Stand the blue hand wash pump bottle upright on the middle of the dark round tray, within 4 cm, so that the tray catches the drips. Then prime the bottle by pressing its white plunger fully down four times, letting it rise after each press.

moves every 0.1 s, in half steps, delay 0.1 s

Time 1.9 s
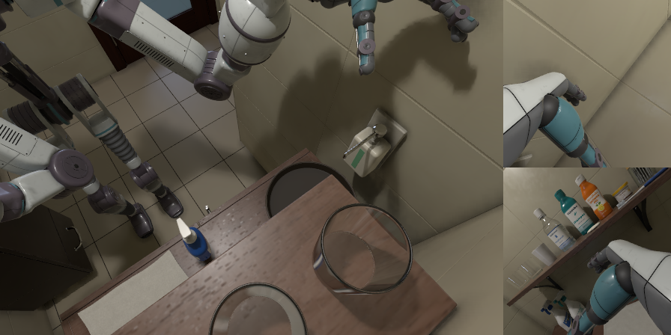C563 R389605252593526527530491405119t521487652i530630654m506630655e357679334 L552576336535532412407519470119t521513652i530370654m506370654e462665410

hold
L490506497
L475518491
L459532481
L444542473502498502500
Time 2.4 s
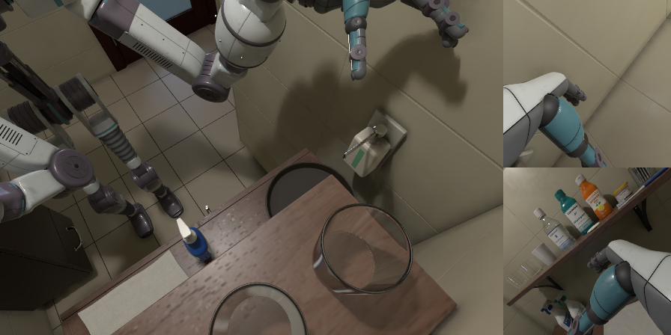C563 R389605252593526527530491405119t521487652i530630654m506630655e357679334 L547580334535532412407519470119t521513652i530370654m506370654e457669409

L433550467507496505500
L426554464509494509500
L424556462512494511500e464526485
L426558462514492512500e466522487
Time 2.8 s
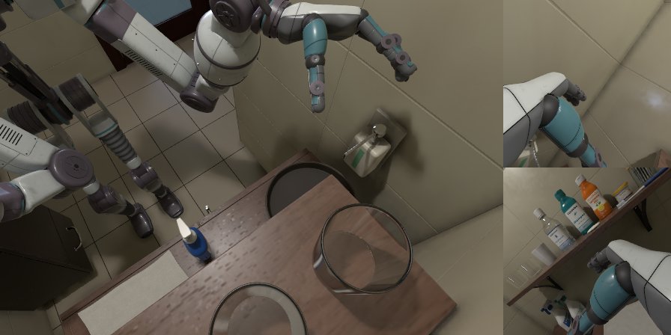C563 R389605252593526527530491405119t521487652i530630654m506630655e357679334 L531592326537539416407516466119t521513652i530370654m506370654e447676405

L424560464514492512500e465520483
L423558466514494512500e461522483
L421562471514494512500e459522483
L420558473514492512500e461520483
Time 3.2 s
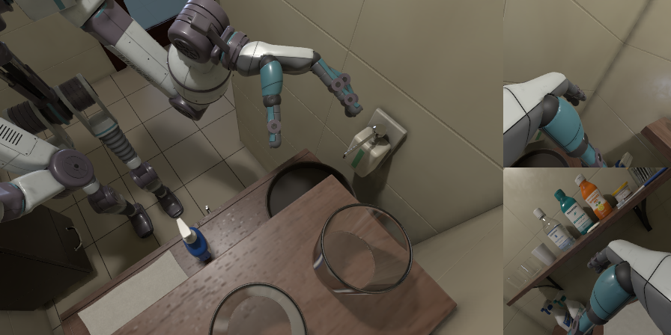C563 R389605252593526527530491405119t521487652i530630654m506630655e357679334 L517603320538549422408512463119t521514652i530370654m506370654e441680402

L420562473514492512500e459520483
L420560477514494512500e457520484
L420560479514494512500e457518484
L419560481514492512500e456516486
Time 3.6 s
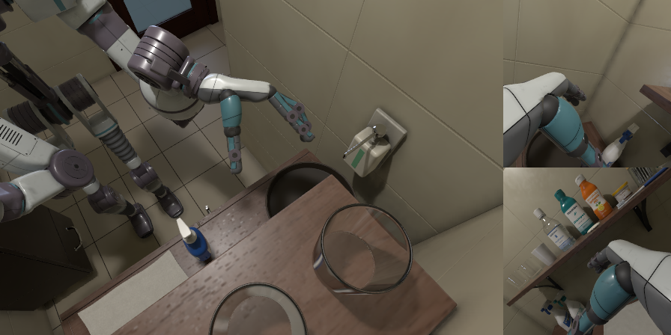C563 R389605252593526527530491405119t521487652i530630654m506630655e357679334 L499617315539559429410508458119t521514652i530370654m506370654e431685399

L419566483514492512500e452518490
L421568487514494514500e449518497
L422570491514494514500e447518499
L424564492514492512500e449514497
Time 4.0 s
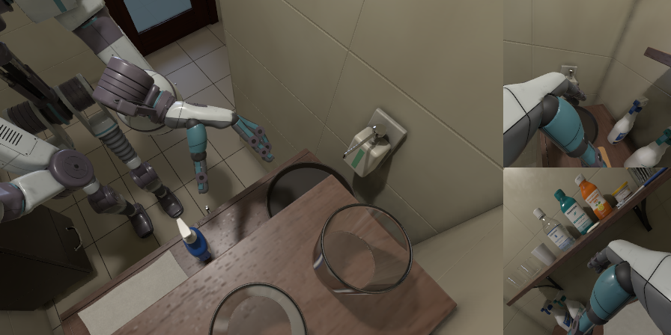C563 R389605252593526527530491405119t521487652i530630654m506630655e357679334 L479633312537569438412504452119t521514652i530370654m506370654e416690398

L422566493516492512500e447516497
L422564491514494512500e447512495
L422570489514494514500e443512500
L422572491514492512500e442512502
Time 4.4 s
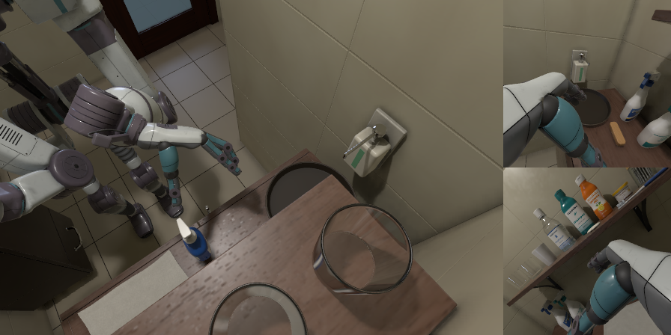C563 R389605252593526527530491405119t521487652i530630654m506630655e357679334 L462648311534578447415501447119t521514652i530370654m506370654e404694398

L428564492512494511500e444510506
L439556494509496509500e453508511
L453542494
L467532496
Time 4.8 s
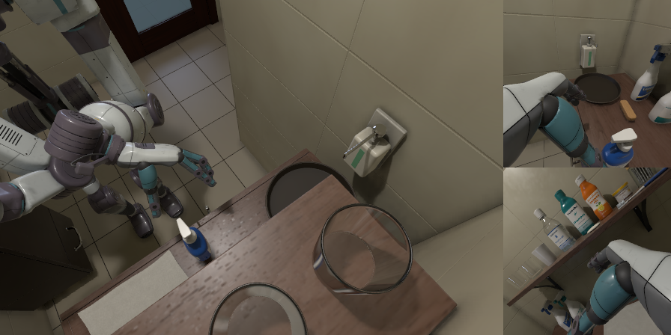C563 R388605252593526527530491405119t521487652i530630654m506630655e357679334 L449659310532582453417500444119t521514652i530370654m506370654e395695400

L482518499
L494508499
hold
hold
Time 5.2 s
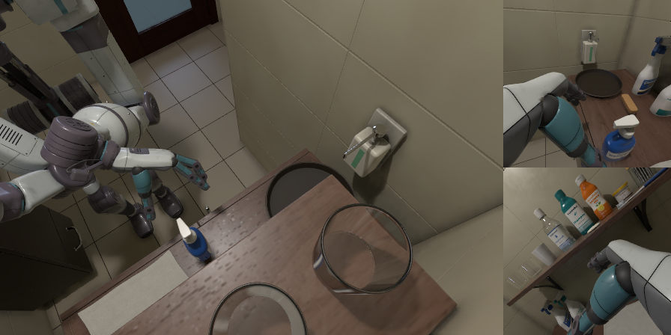C563 R389605252593526527530491405119t521487652i530630654m506630655e357679334 L446662310532583453417500444119t521514652i530370654m506370654e391696402

L500502498
L502512488t500497501i500503501m500504500
L505524475498500498500t500493501i500507501m500507500
L509538464t500490501i500510501m500510500e496500503
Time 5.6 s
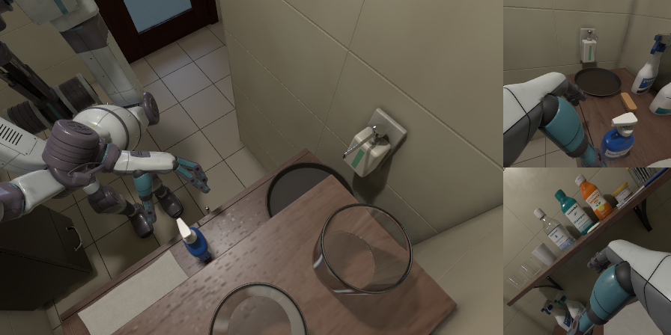C563 R389605252593526527530491405119t521487652i530630654m506630655e357679334 L446665307532582453417500444117t522511653i530374655m506373654e390696402

L512548456496500499500t500489500i500511500m500511500e498500502
L517552451495500497500t500490500i500510500m500511500
L519552451495500497500t500490500i500510500m500511500
L520542457t500489500i500510500m500511500
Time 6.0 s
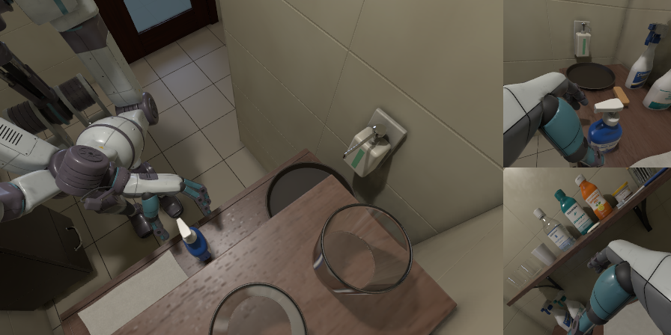C563 R389605252593526527530491405119t521487652i530630654m506630655e357679334 L450676296533581451417500444090t522498653i530387655m506387654e389696402

L520532467t500488500i500511500m500511500e509498493
L517522477t500499500i500499500m500501500e511498494
L512514484t500492500i500504500m500503500e507500495
L505508491t499500500i500501500
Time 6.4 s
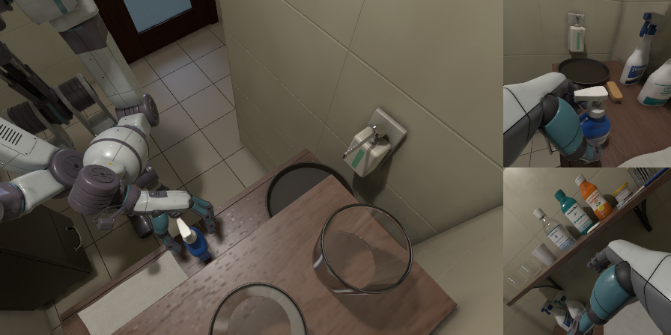C563 R389605252593526527530491405119t521487652i530630654m506630655e357679334 L453681291534580451417500444075t522490653i530394655m506394654e391696400

Lt500496500m500505500
Lt500497500i500504500m500505500
Lt501490500i500506500m500503500
Lt501477498i500515499m500506499
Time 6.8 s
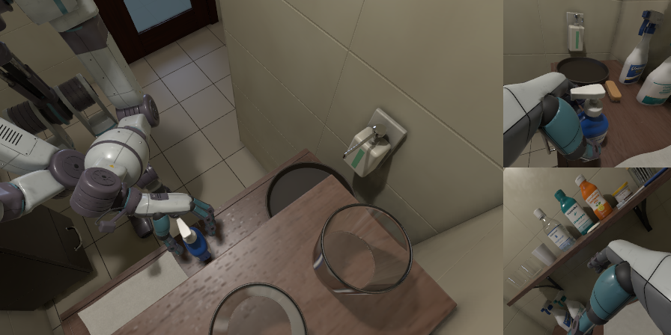C563 R389605252593526527530491405119t521487652i530630654m506630655e357679334 L454682290534580451417500444064t522484653i530399655m506399655e391696399

Lt499500500i500501500m500502500
Lt499503500i500501500m500505500
Li500499500m500504500
Li500501500m500505500
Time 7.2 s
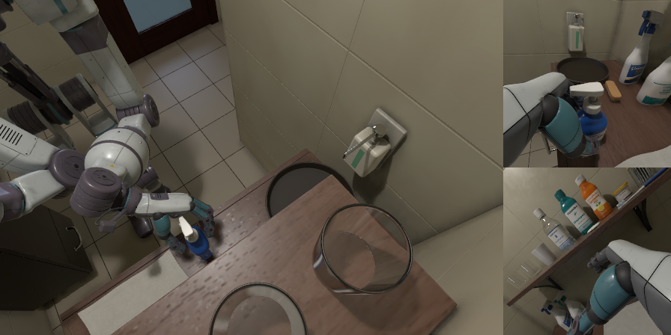C563 R389605252593526527530491405119t521487652i530630654m506630655e357679334 L454682290534580451417500444056t521480653i530404655m506404654e391696400

Lm500505500
Lm500504500
Lt501491499i500506499m500502499
Lt502482497i500512498m500503499
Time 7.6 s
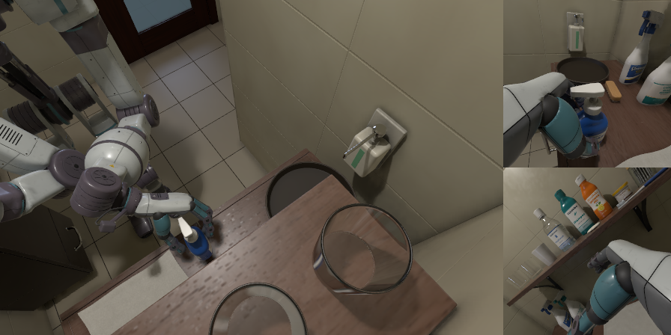C563 R389605252593526527530491405119t521487652i530630654m506630655e357679334 L454682290534580451417500444052t521479653i530405655m506408654e391696400

Lt502476495i500515497m500505498
Lt501481496
Lt502480496i500515497m500509498
hold
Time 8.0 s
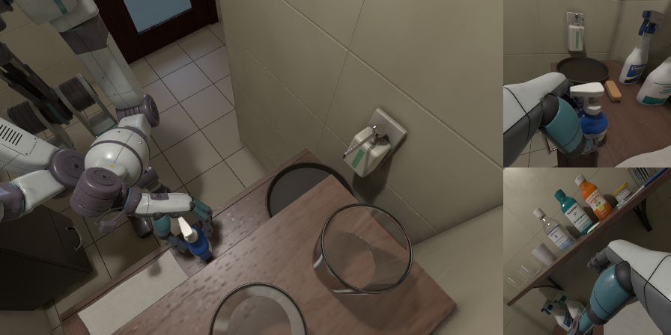C563 R389605252593526527530491405119t521487652i530630654m506630655e357679334 L454682290533580451417500444043t521473652i530409654m506409654e391696400

Lt502480496
Lt502479496
L500498500
L500496500
L500492500
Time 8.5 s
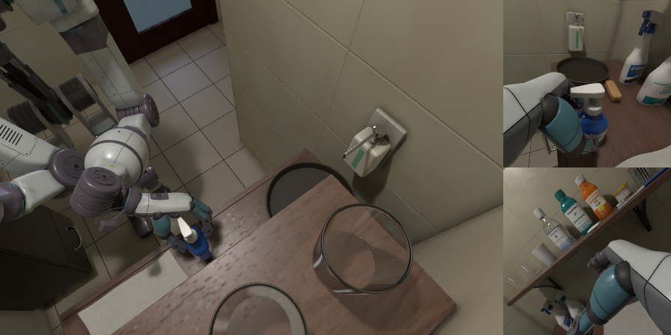C563 R389605252593526527530491405119t521487652i530630654m506630655e357679334 L454682290533580451417500444043t521473653i530410654m506410654e391696399

L500482500
L500472500
L506454501
L519440507e526494472
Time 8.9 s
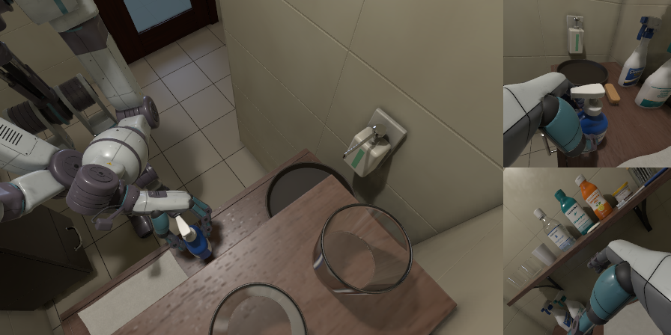C563 R389605252593526527530491405119t521487652i530630654m506630655e357679334 L454676290534580451417500444043t521473653i530410654m506410654e392695396

L543434518e543492478
L569444529e551492487
L590464536e553492507
L599484541e552494523
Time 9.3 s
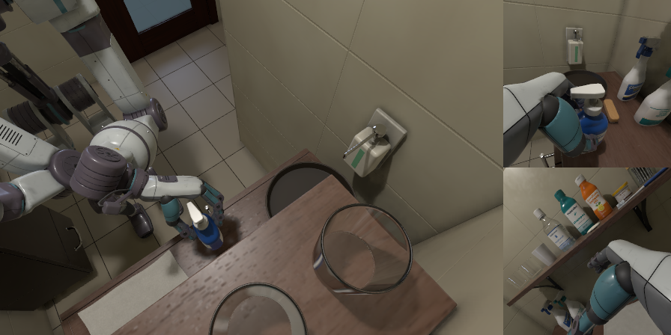C563 R389605252593526527530491405119t521487652i530630654m506630655e357679334 L468664296533580451417500444043t521473653i530410654m506410654e402693394

L603492542e551494529
L603500540e549492532
L601500541e547490534
L599498543e545490534
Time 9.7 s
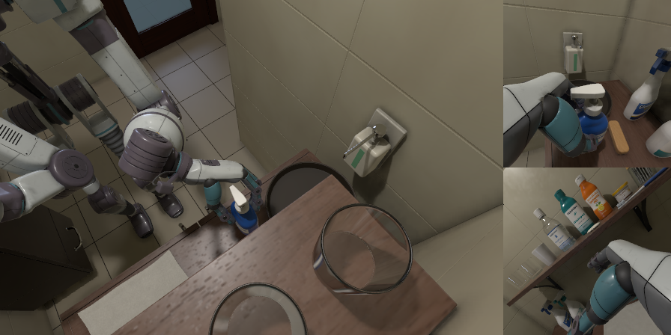C563 R389605252593526527530491405119t521487652i530630654m506630655e357679334 L488664304533580451417499444043t521473653i530410654m506410654e411692398

L599500545e545490532
L601500545e543488530
L601500545e543486530
L597504545e541486533
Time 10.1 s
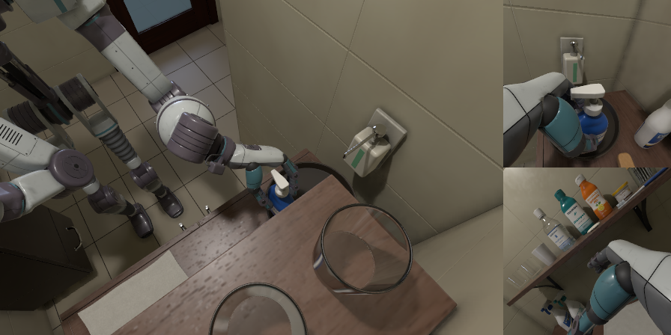C563 R389605252593526527530491405119t521487652i530630654m506630655e357679334 L510664313533580451417499444043t521473653i530410654m506410654e421689405

L586522541500498498500e529490534
L573538532e515496532
L549550521e498500529
L526554513e487504524
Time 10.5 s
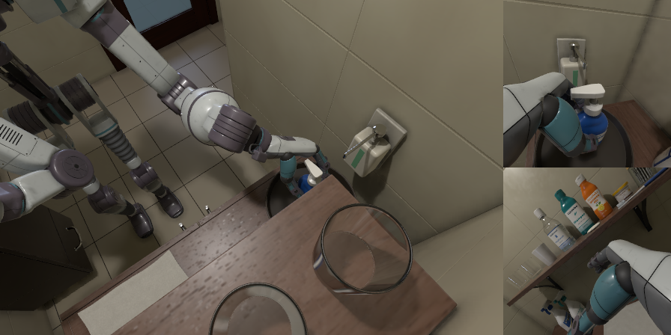C563 R389605252593526527530491405119t521487652i530630654m506630655e357679334 L528670321533580451417500444043t521473653i530410654m506410654e428687411

L509542505
L500528502
L498514500
hold
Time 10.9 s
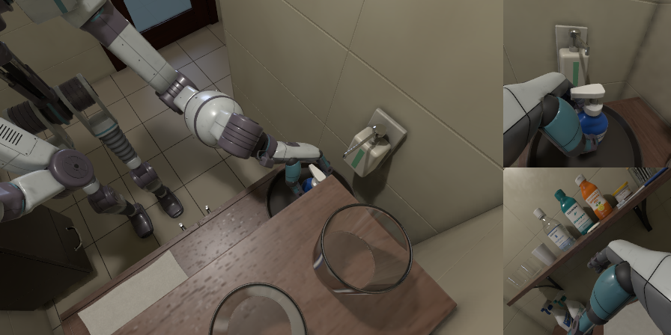C563 R389605252593526527530491405119t521487652i530630654m506630655e357679334 L530678322534580451417500443043t521473653i530410654m506410654e425688415

hold
hold
L500502500
L500506500
L500508500
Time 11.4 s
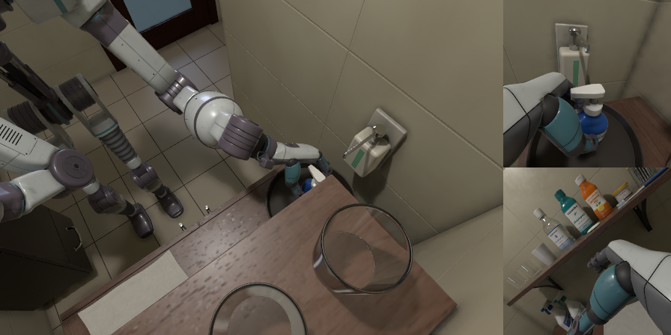C563 R389605252593526527530491405119t521487652i530630654m506630655e357679334 L530679322534580451418500443043t521473653i530410654m506410654e425688415

L500510498
L498510498
L498510500
L500498500
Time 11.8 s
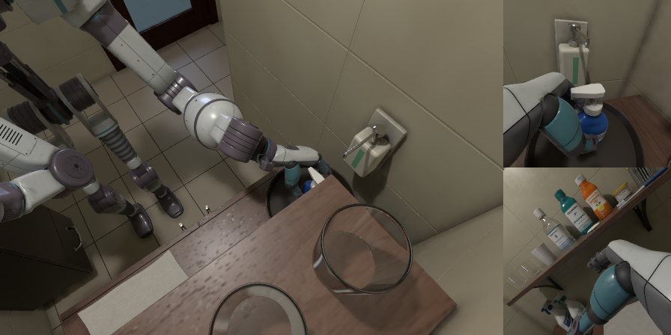C563 R389605252593526527530491405119t521487652i530630654m506630655e357679334 L530681322534580451417500443043t521473653i530410654m506410654e424688415

hold
L500498500
hold
hold
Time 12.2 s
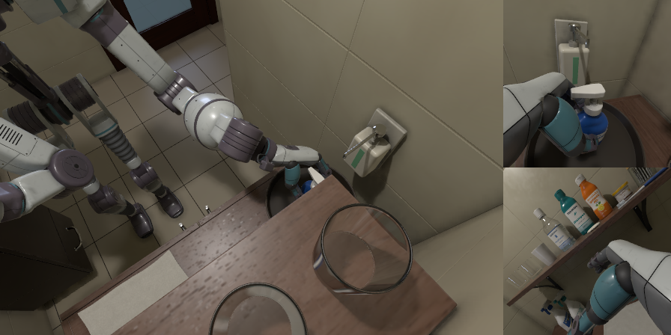C563 R389605252593526527530491405119t521487652i530630654m506630655e357679334 L530681322534580451418500443043t521473653i530410654m506410654e424688415

hold
L500500500t502481496i499512498m500506499
Lt501492499i500505500m500503500
Lt500501500i501500500m500500499
Li501500500m500500499
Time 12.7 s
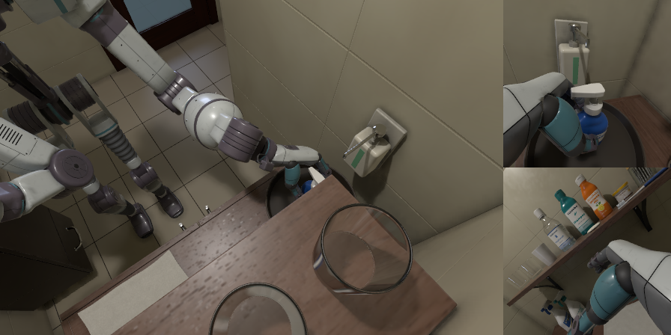C563 R389605252593526527530491405119t521487652i530630654m506630655e357679334 L530681322534580451418500443044t522474653i530409655m506409654e424688415

Lt500501500i500499500m500499500
Lm500499500
Lt500502500i499498500m500497501
Lt500507500i500494500m500493500
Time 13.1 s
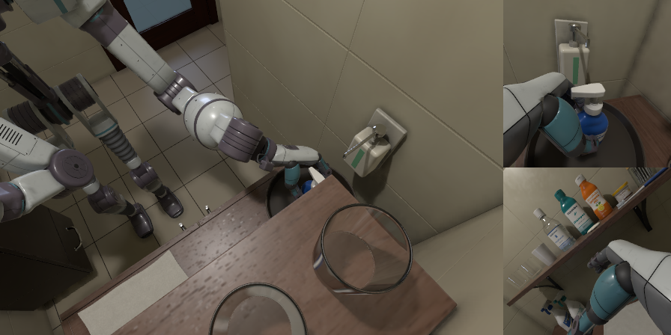C563 R389605252593526527530491405119t521487652i530630654m506630655e357679334 L530681322534580451418500443048t521476653i530407655m506408654e424688415

Lt500510500i500488499m500490500
Li500491500m500493500
Li500496500
Li500501500
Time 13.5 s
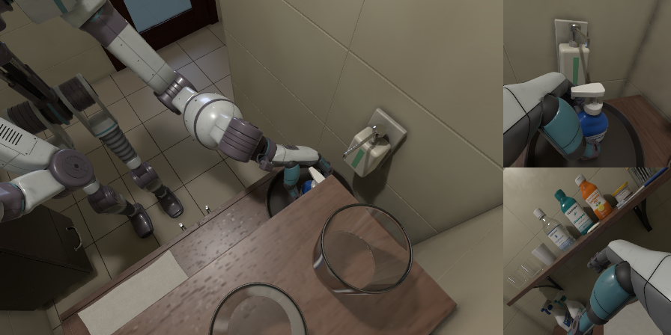C563 R389605252593526527530491405119t521487652i530630654m506630655e357679334 L530681322534580451418500443067t521485653i530397654m506399654e424688415

L500498500i500502500
L498484502
L497466506
L495446507
L493432507504502497500e530488496
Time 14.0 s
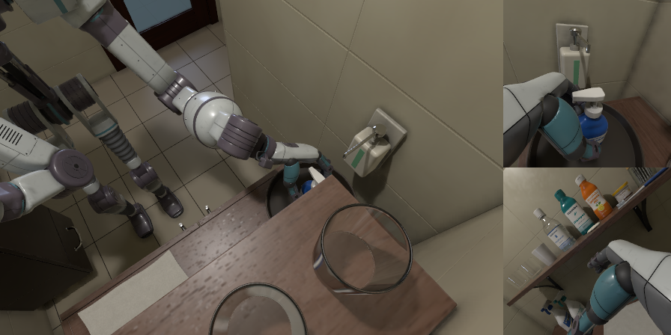C563 R389605252593526527530491405119t521487652i530630654m506630655e357679334 L529676323534580451418500443066t521486653i530399654m506399654e425688414

L491422509509506495500e540482500
L489416510513508494500e547478502
L483416510513510494500e547478502
L479424511513508494500e543478502
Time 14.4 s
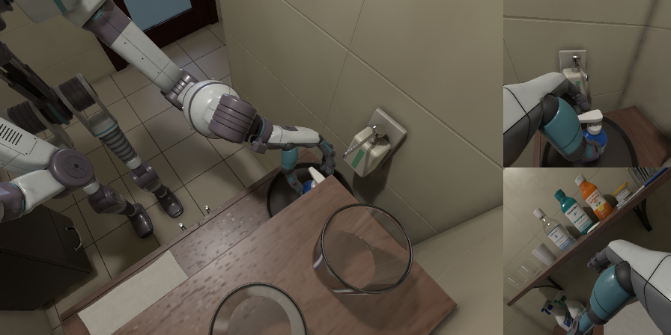C563 R389605252593526527530491405119t521487652i530630654m506630655e357679334 L527658325535582455415508447066t521486653i530399654m506399654e435683414

L483440508511506494500
L491450507509506495500
L495474505
L498490500502502500500
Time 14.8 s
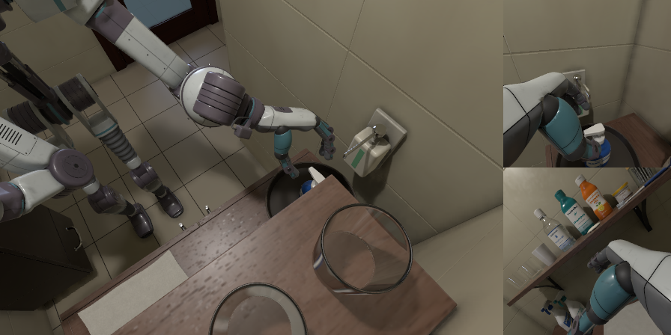C563 R389605252593526527530491405119t521487652i530630654m506630655e357679334 L524646327537584460413515452066t521486653i530399654m506399654e440680414

hold
L500500500
hold
Lt512493501i500491500m500497501
Lt545471496i502475497m500479503
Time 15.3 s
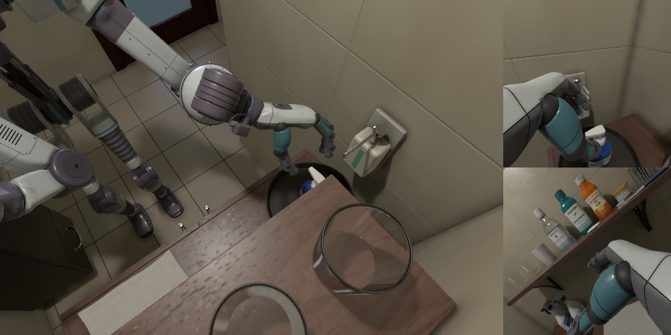C563 R389605252593526527530491405119t521487652i530630654m506630655e357679334 L524646327537584460413515453066t523485653i530398654m506398654e440680414

Lt566443478i504447484m500446496
Lt556420456i507437470m501425478
Lt513413443i505456475m501436470
Lt486437457i503479484
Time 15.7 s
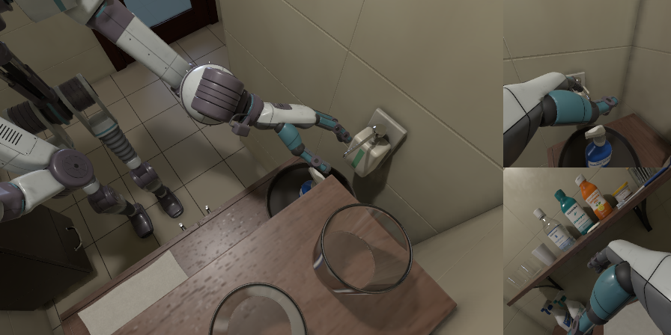C563 R389605252593526527530491405119t521487652i530630654m506630655e357679334 L524646327537584460413515453057t595406615i536333630m506324639e441680414

Lt481466476i501491491m500492493
Lt489492496i498504504m500507506
Lt496512509i490537526m499542524
Lt490531517i488579535m500601512
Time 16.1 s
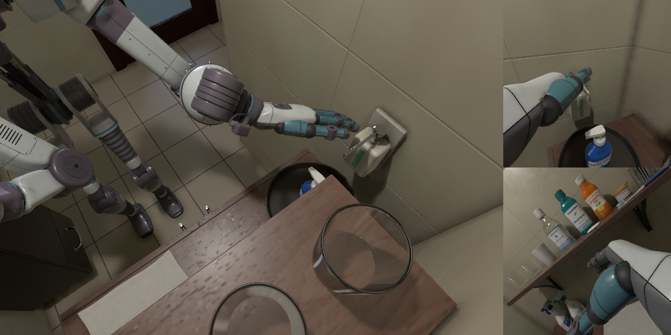C563 R389605252593526527530491405119t521487652i530630654m506630655e357679334 L524646327537584460413515453025t575376595i534335633m506326640e440680414

Lt477547514i492600522m502617470
Lt462556500i498579505m503586446
Lt468542493i501543495
Lt480526492
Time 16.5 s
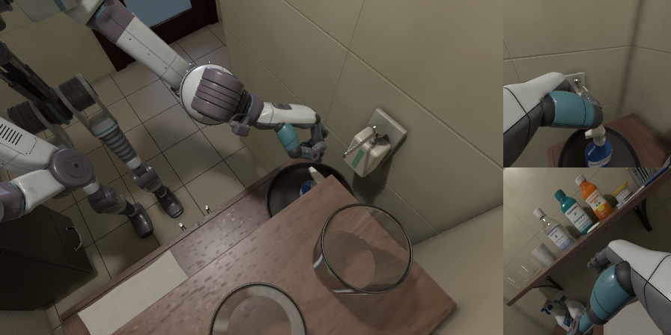C563 R389605252593526527530491405119t521487652i530630654m506630655e357679334 L524646327537584460413515453000t546426607i525432656m508443608e440680414

Lt490507496m500503491
Lt495502497m500501493
L503502495506502497500t498502498
L507504489511506494500t498502498
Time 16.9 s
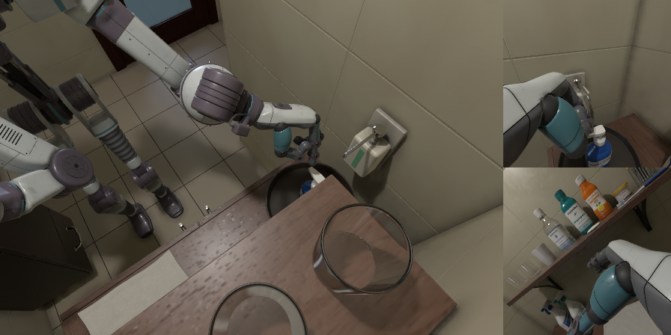C563 R389605252593526527530491405119t521487652i530630654m506630655e357679334 L524646327537584461413517454000t532444601i526439654m508446594e441680414

L510506483515508492500t498501499i500499500
L511508478519510489500i500501500
L509512479521512489500
L508516483519512489500i500503499
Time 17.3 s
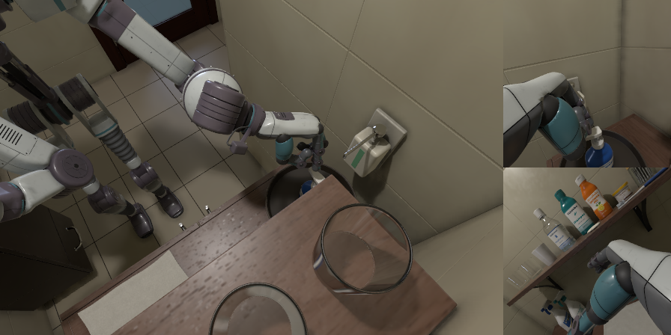C563 R389605252593526527530491405119t521487652i530630654m506630655e357679334 L526648323541586470412529463000t530445600i526439654m508446593e445677416

L505520489513510492500i500501500e513490522
L501520494507506495500
L500524498504504497500i500501500
L500526500
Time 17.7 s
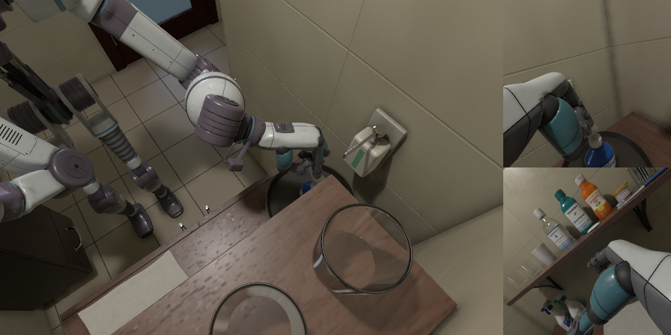C563 R389605252593526527530491405119t521487652i530630654m506630655e357679334 L527652321543587475411535470000t530445600i526440654m508446593e447676419

L500530502i500501500
L500532502
L500534500
L502536500e491504511
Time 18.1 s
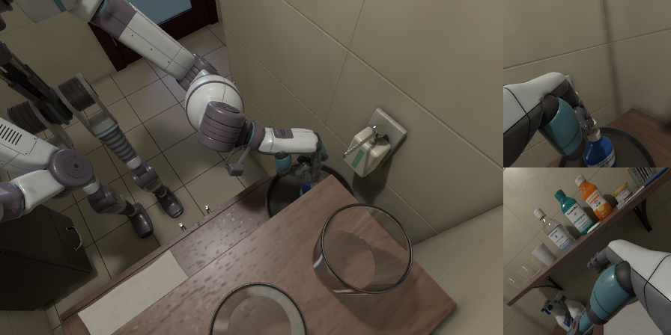C563 R388605252593526527530491405119t521487652i530630654m506630655e357679334 L527658322543586474411536470000t530445600i526440654m508446593e444678422

L502530500
L504528499
hold
L506528499i500503499
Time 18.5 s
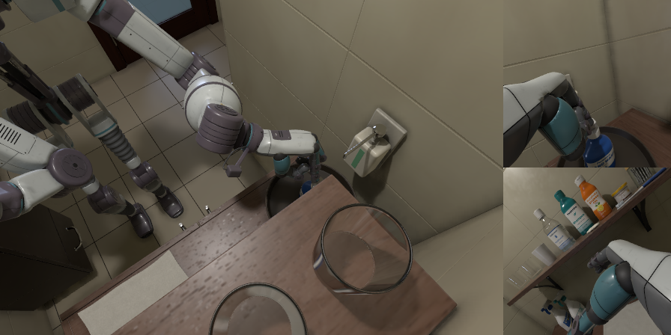C563 R388605252593525527530491405119t521487652i530630654m506630655e357679335 L526658322545586474412537470000t530445600i526439654m508446593e444678423

hold
hold
Li500504499
L506526499
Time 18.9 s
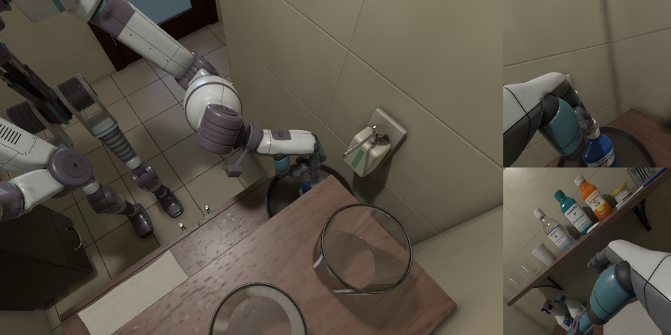C563 R388605252593525527530491405119t521487652i530630654m506630655e357679334 L526658322545586474412537470000t530445600i526439654m508446593e443678424

L506512499i500505498
L504492497
L504474497
L502464498t500499500i500502499
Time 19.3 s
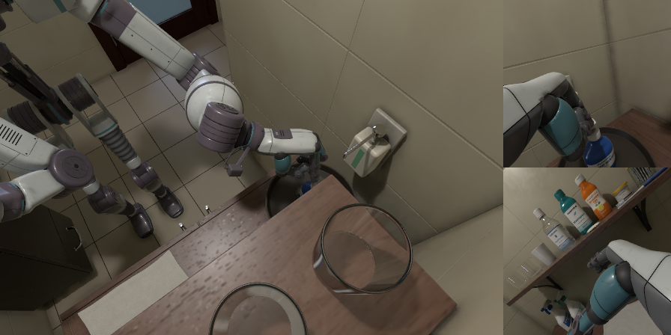C563 R389605252593526527530491405119t521487652i530630654m506630655e357679334 L527655321543586474411536471000t529446600i526441653m508446593e445677421

L500474500500498502500i500501500
Li500499500
L500514500e499498508
L500532500
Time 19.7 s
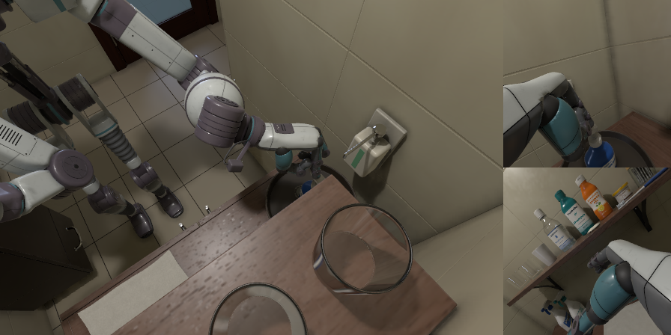C563 R388605252593526527530491405119t521487652i530630654m506630655e357679334 L527653321543587475411535470000t529446600i526441653m508446593e446676420

L500542502i500498501
L500544500
L500536500
Li499500500
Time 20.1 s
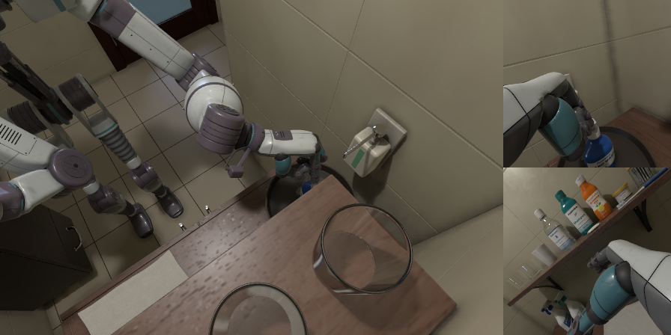C563 R388604252593525527530491405119t521487652i530630654m506630655e357679334 L527658322544586474412536470000t529446600i526439654m508446593e444678422

L504510497
L506490499i499502499e513494494
L506474499i500503499
L502468500
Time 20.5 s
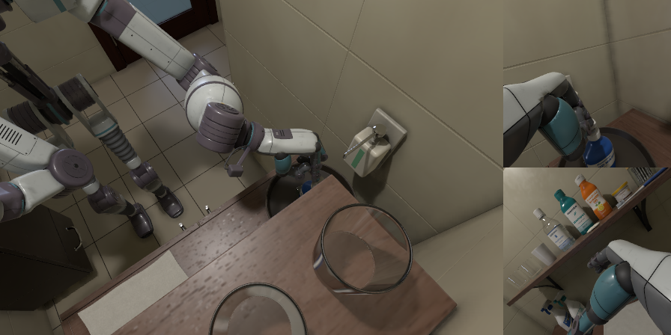C563 R389605252593526527530491405119t521487652i530630654m506630655e357679334 L527656322544586475412536470000t530445600i526440654m508446593e444677422

L500476500
hold
L500512500i500501500
L502534500
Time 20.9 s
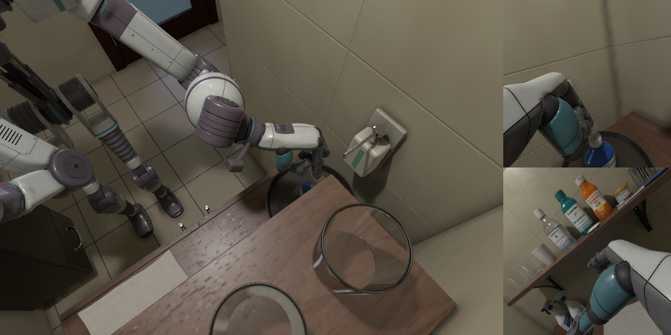C563 R388605252593526527530491405119t521487652i530630654m506630655e357679334 L527653321543587475411535470000t530445600i526440654m508446593e446676420

L502544500i500501500e486508518
L500542500
L500534500
hold
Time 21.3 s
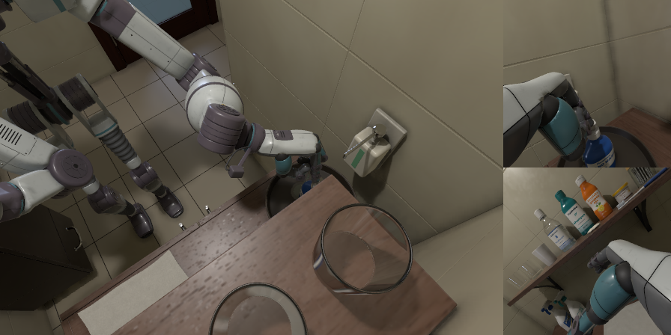C563 R388604252593525527530491405119t521487652i530630654m506630655e357679334 L527658322544586474412536470000t530445600i526439654m508446593e444677423

L504510499
L506492499
L506476499i500503499
L502468500
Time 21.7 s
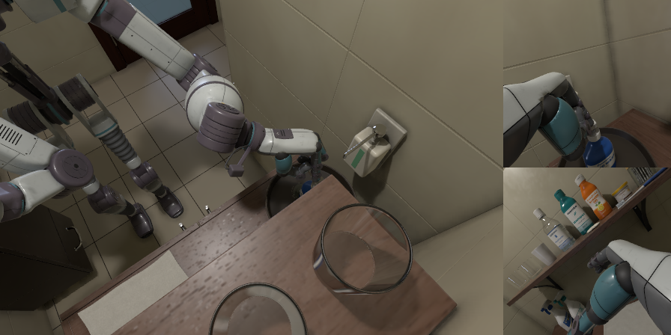C563 R389605252593526527530491405119t521487652i530630654m506630655e357679334 L527656322544586475412536470000t530445600i526440654m508446593e445677422

L500474500i500502499
L500488500i500501500
L498514500e499498510
L498534500i500498501
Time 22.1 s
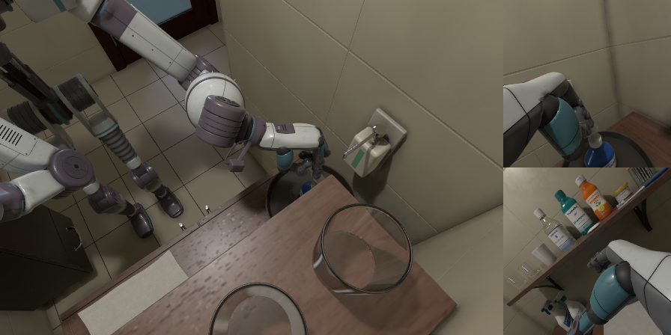C563 R388605252593526527530491405119t521487652i530630654m506630655e357679334 L527652322543587475411535470000t530445600i526441653m508446593e446676419

L500542502
L500542500i500501500
L500536500i500501500
hold
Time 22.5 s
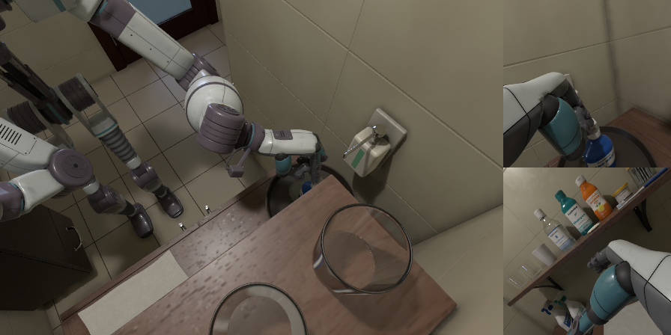C563 R388604252593525527530491405119t521487652i530630654m506630655e357679334 L527658322544586474412536470000t530445600i526440654m508446593e444678422

hold
hold
hold
L504522499
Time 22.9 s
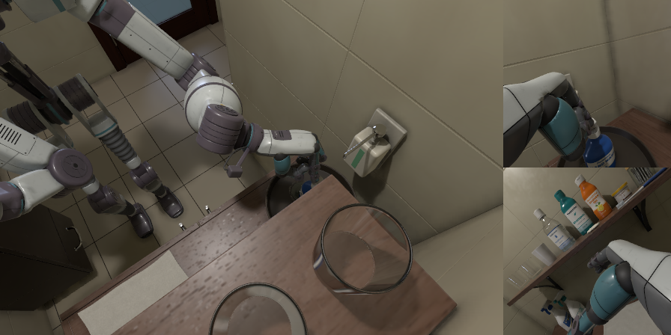C563 R388605252593525527530491405119t521487652i530630654m506630655e357679334 L527658322544586474412536470000t529446600i526439654m508446593e443678423

L506510499i499502499
L506492499
L504466501e521488489
L499446504i499500500e526484486
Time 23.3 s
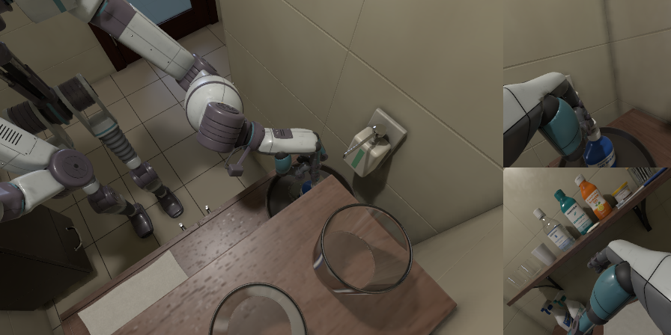C563 R389605252593526527530491405119t521487652i530630654m506630655e357679334 L527655322543587475412535470000t529446600i526441653m508446593e445677421

L483434510e524484487
L466430519i500499500
L450446529
L438462535
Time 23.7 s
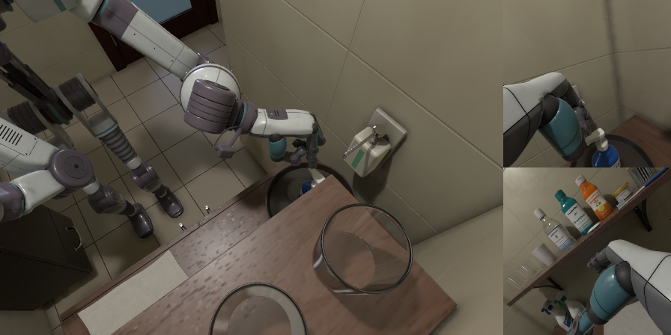C563 R388605252593526527530491405119t521487652i530630654m506630655e357679334 L520641326543586474411535470000t529446600i526440654m508446593e449675420

L436474537e491504519
L442480536e493502521
L453484529
L466490519
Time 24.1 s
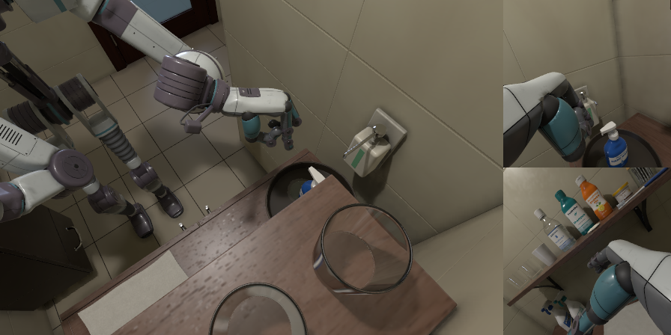C563 R389605252593526527530491405119t521487652i530630654m506630655e357679334 L509636333543586474412535470000t529446600i526441653m508446593e447675423

L483496508
hold
L500500500
hold
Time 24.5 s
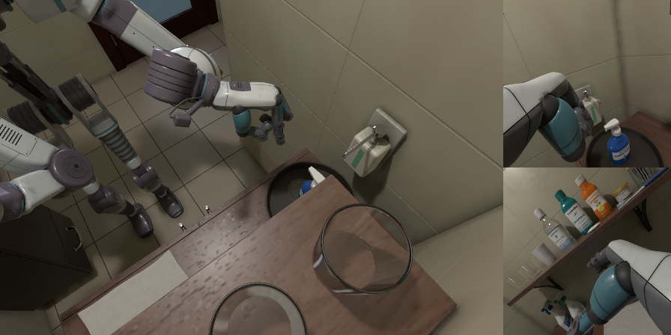C563 R389605252593526527530491405119t521487652i530630654m506630655e357679334 L506635335543587475411535470000t529446600i526441653m508446593e446676424

Li500498501
Lt500499509i499488504m500500505
Lt498508533i497467505m499496524
Lt494536551i501448503m498469550
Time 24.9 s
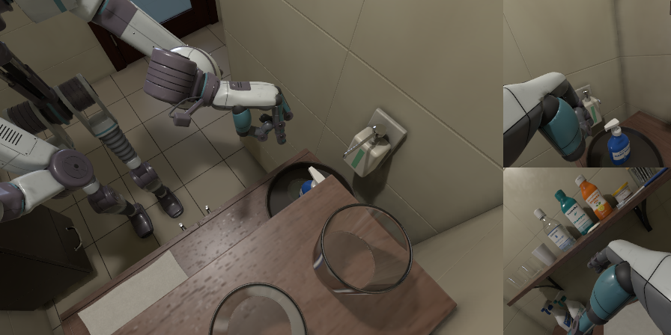C563 R388605252593526527530491405119t521487652i530630654m506630655e357679334 L506635335543587475411535470000t529445604i526435655m508446596e446676424

Lt493559543i503446498m497441553
Lt494559521i505462497m498430536
Lt498536503i504474495
Lt499515498m500476501
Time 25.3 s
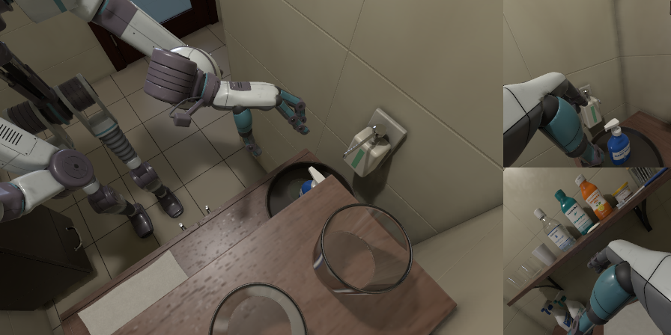C563 R389605252593526527530491405119t521487652i530630654m506630655e357679334 L506635335543587475411535470110t522508653i529377656m505378655e446676424

Lt500506499
Lt500504499m500497500
hold
hold
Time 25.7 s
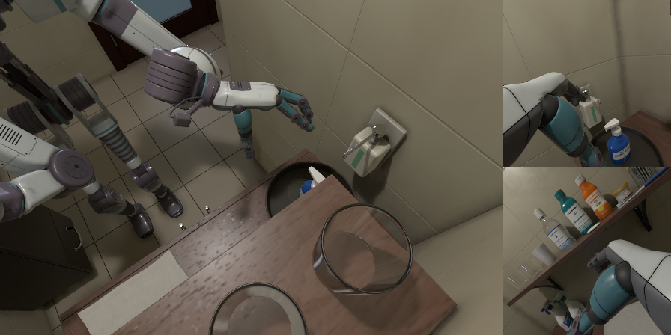C563 R389605252593526527530491405119t521487652i530630654m506630655e357679334 L506635335543587475411535470119t522514652i530372654m505370655e446676424

hold
hold
hold
hold
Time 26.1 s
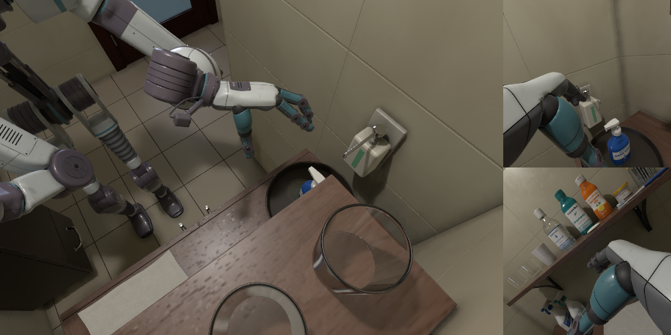C563 R389605252593526527530491405119t521487652i530630654m506630655e357679334 L506635335543587475411535470119t522514652i530372654m505370655e446676424

hold
hold
hold
hold
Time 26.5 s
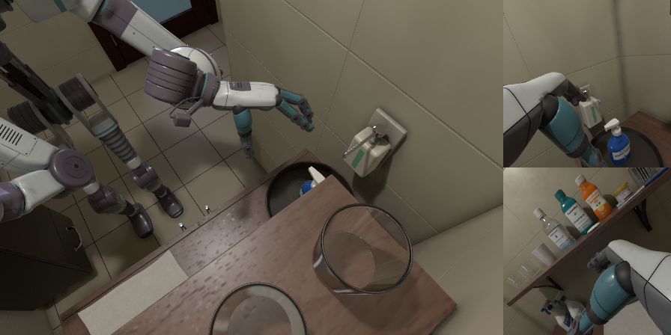C563 R389605252593526527530491405119t521487652i530630654m506630655e357679334 L506635335543587475411535470119t522514652i530372654m505370655e446676424

hold
hold
hold
hold
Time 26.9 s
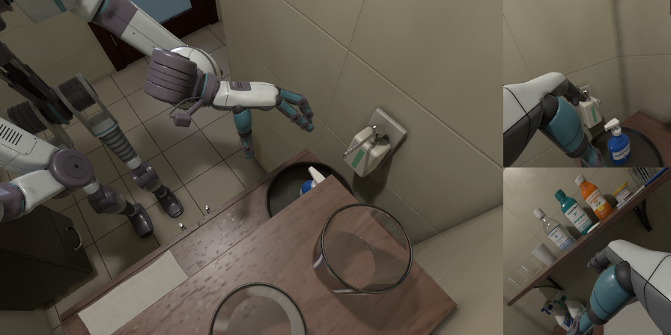C563 R389605252593526527530491405119t521487652i530630654m506630655e357679334 L506635335543587475411535470119t522514652i530372654m505370655e446676424

done
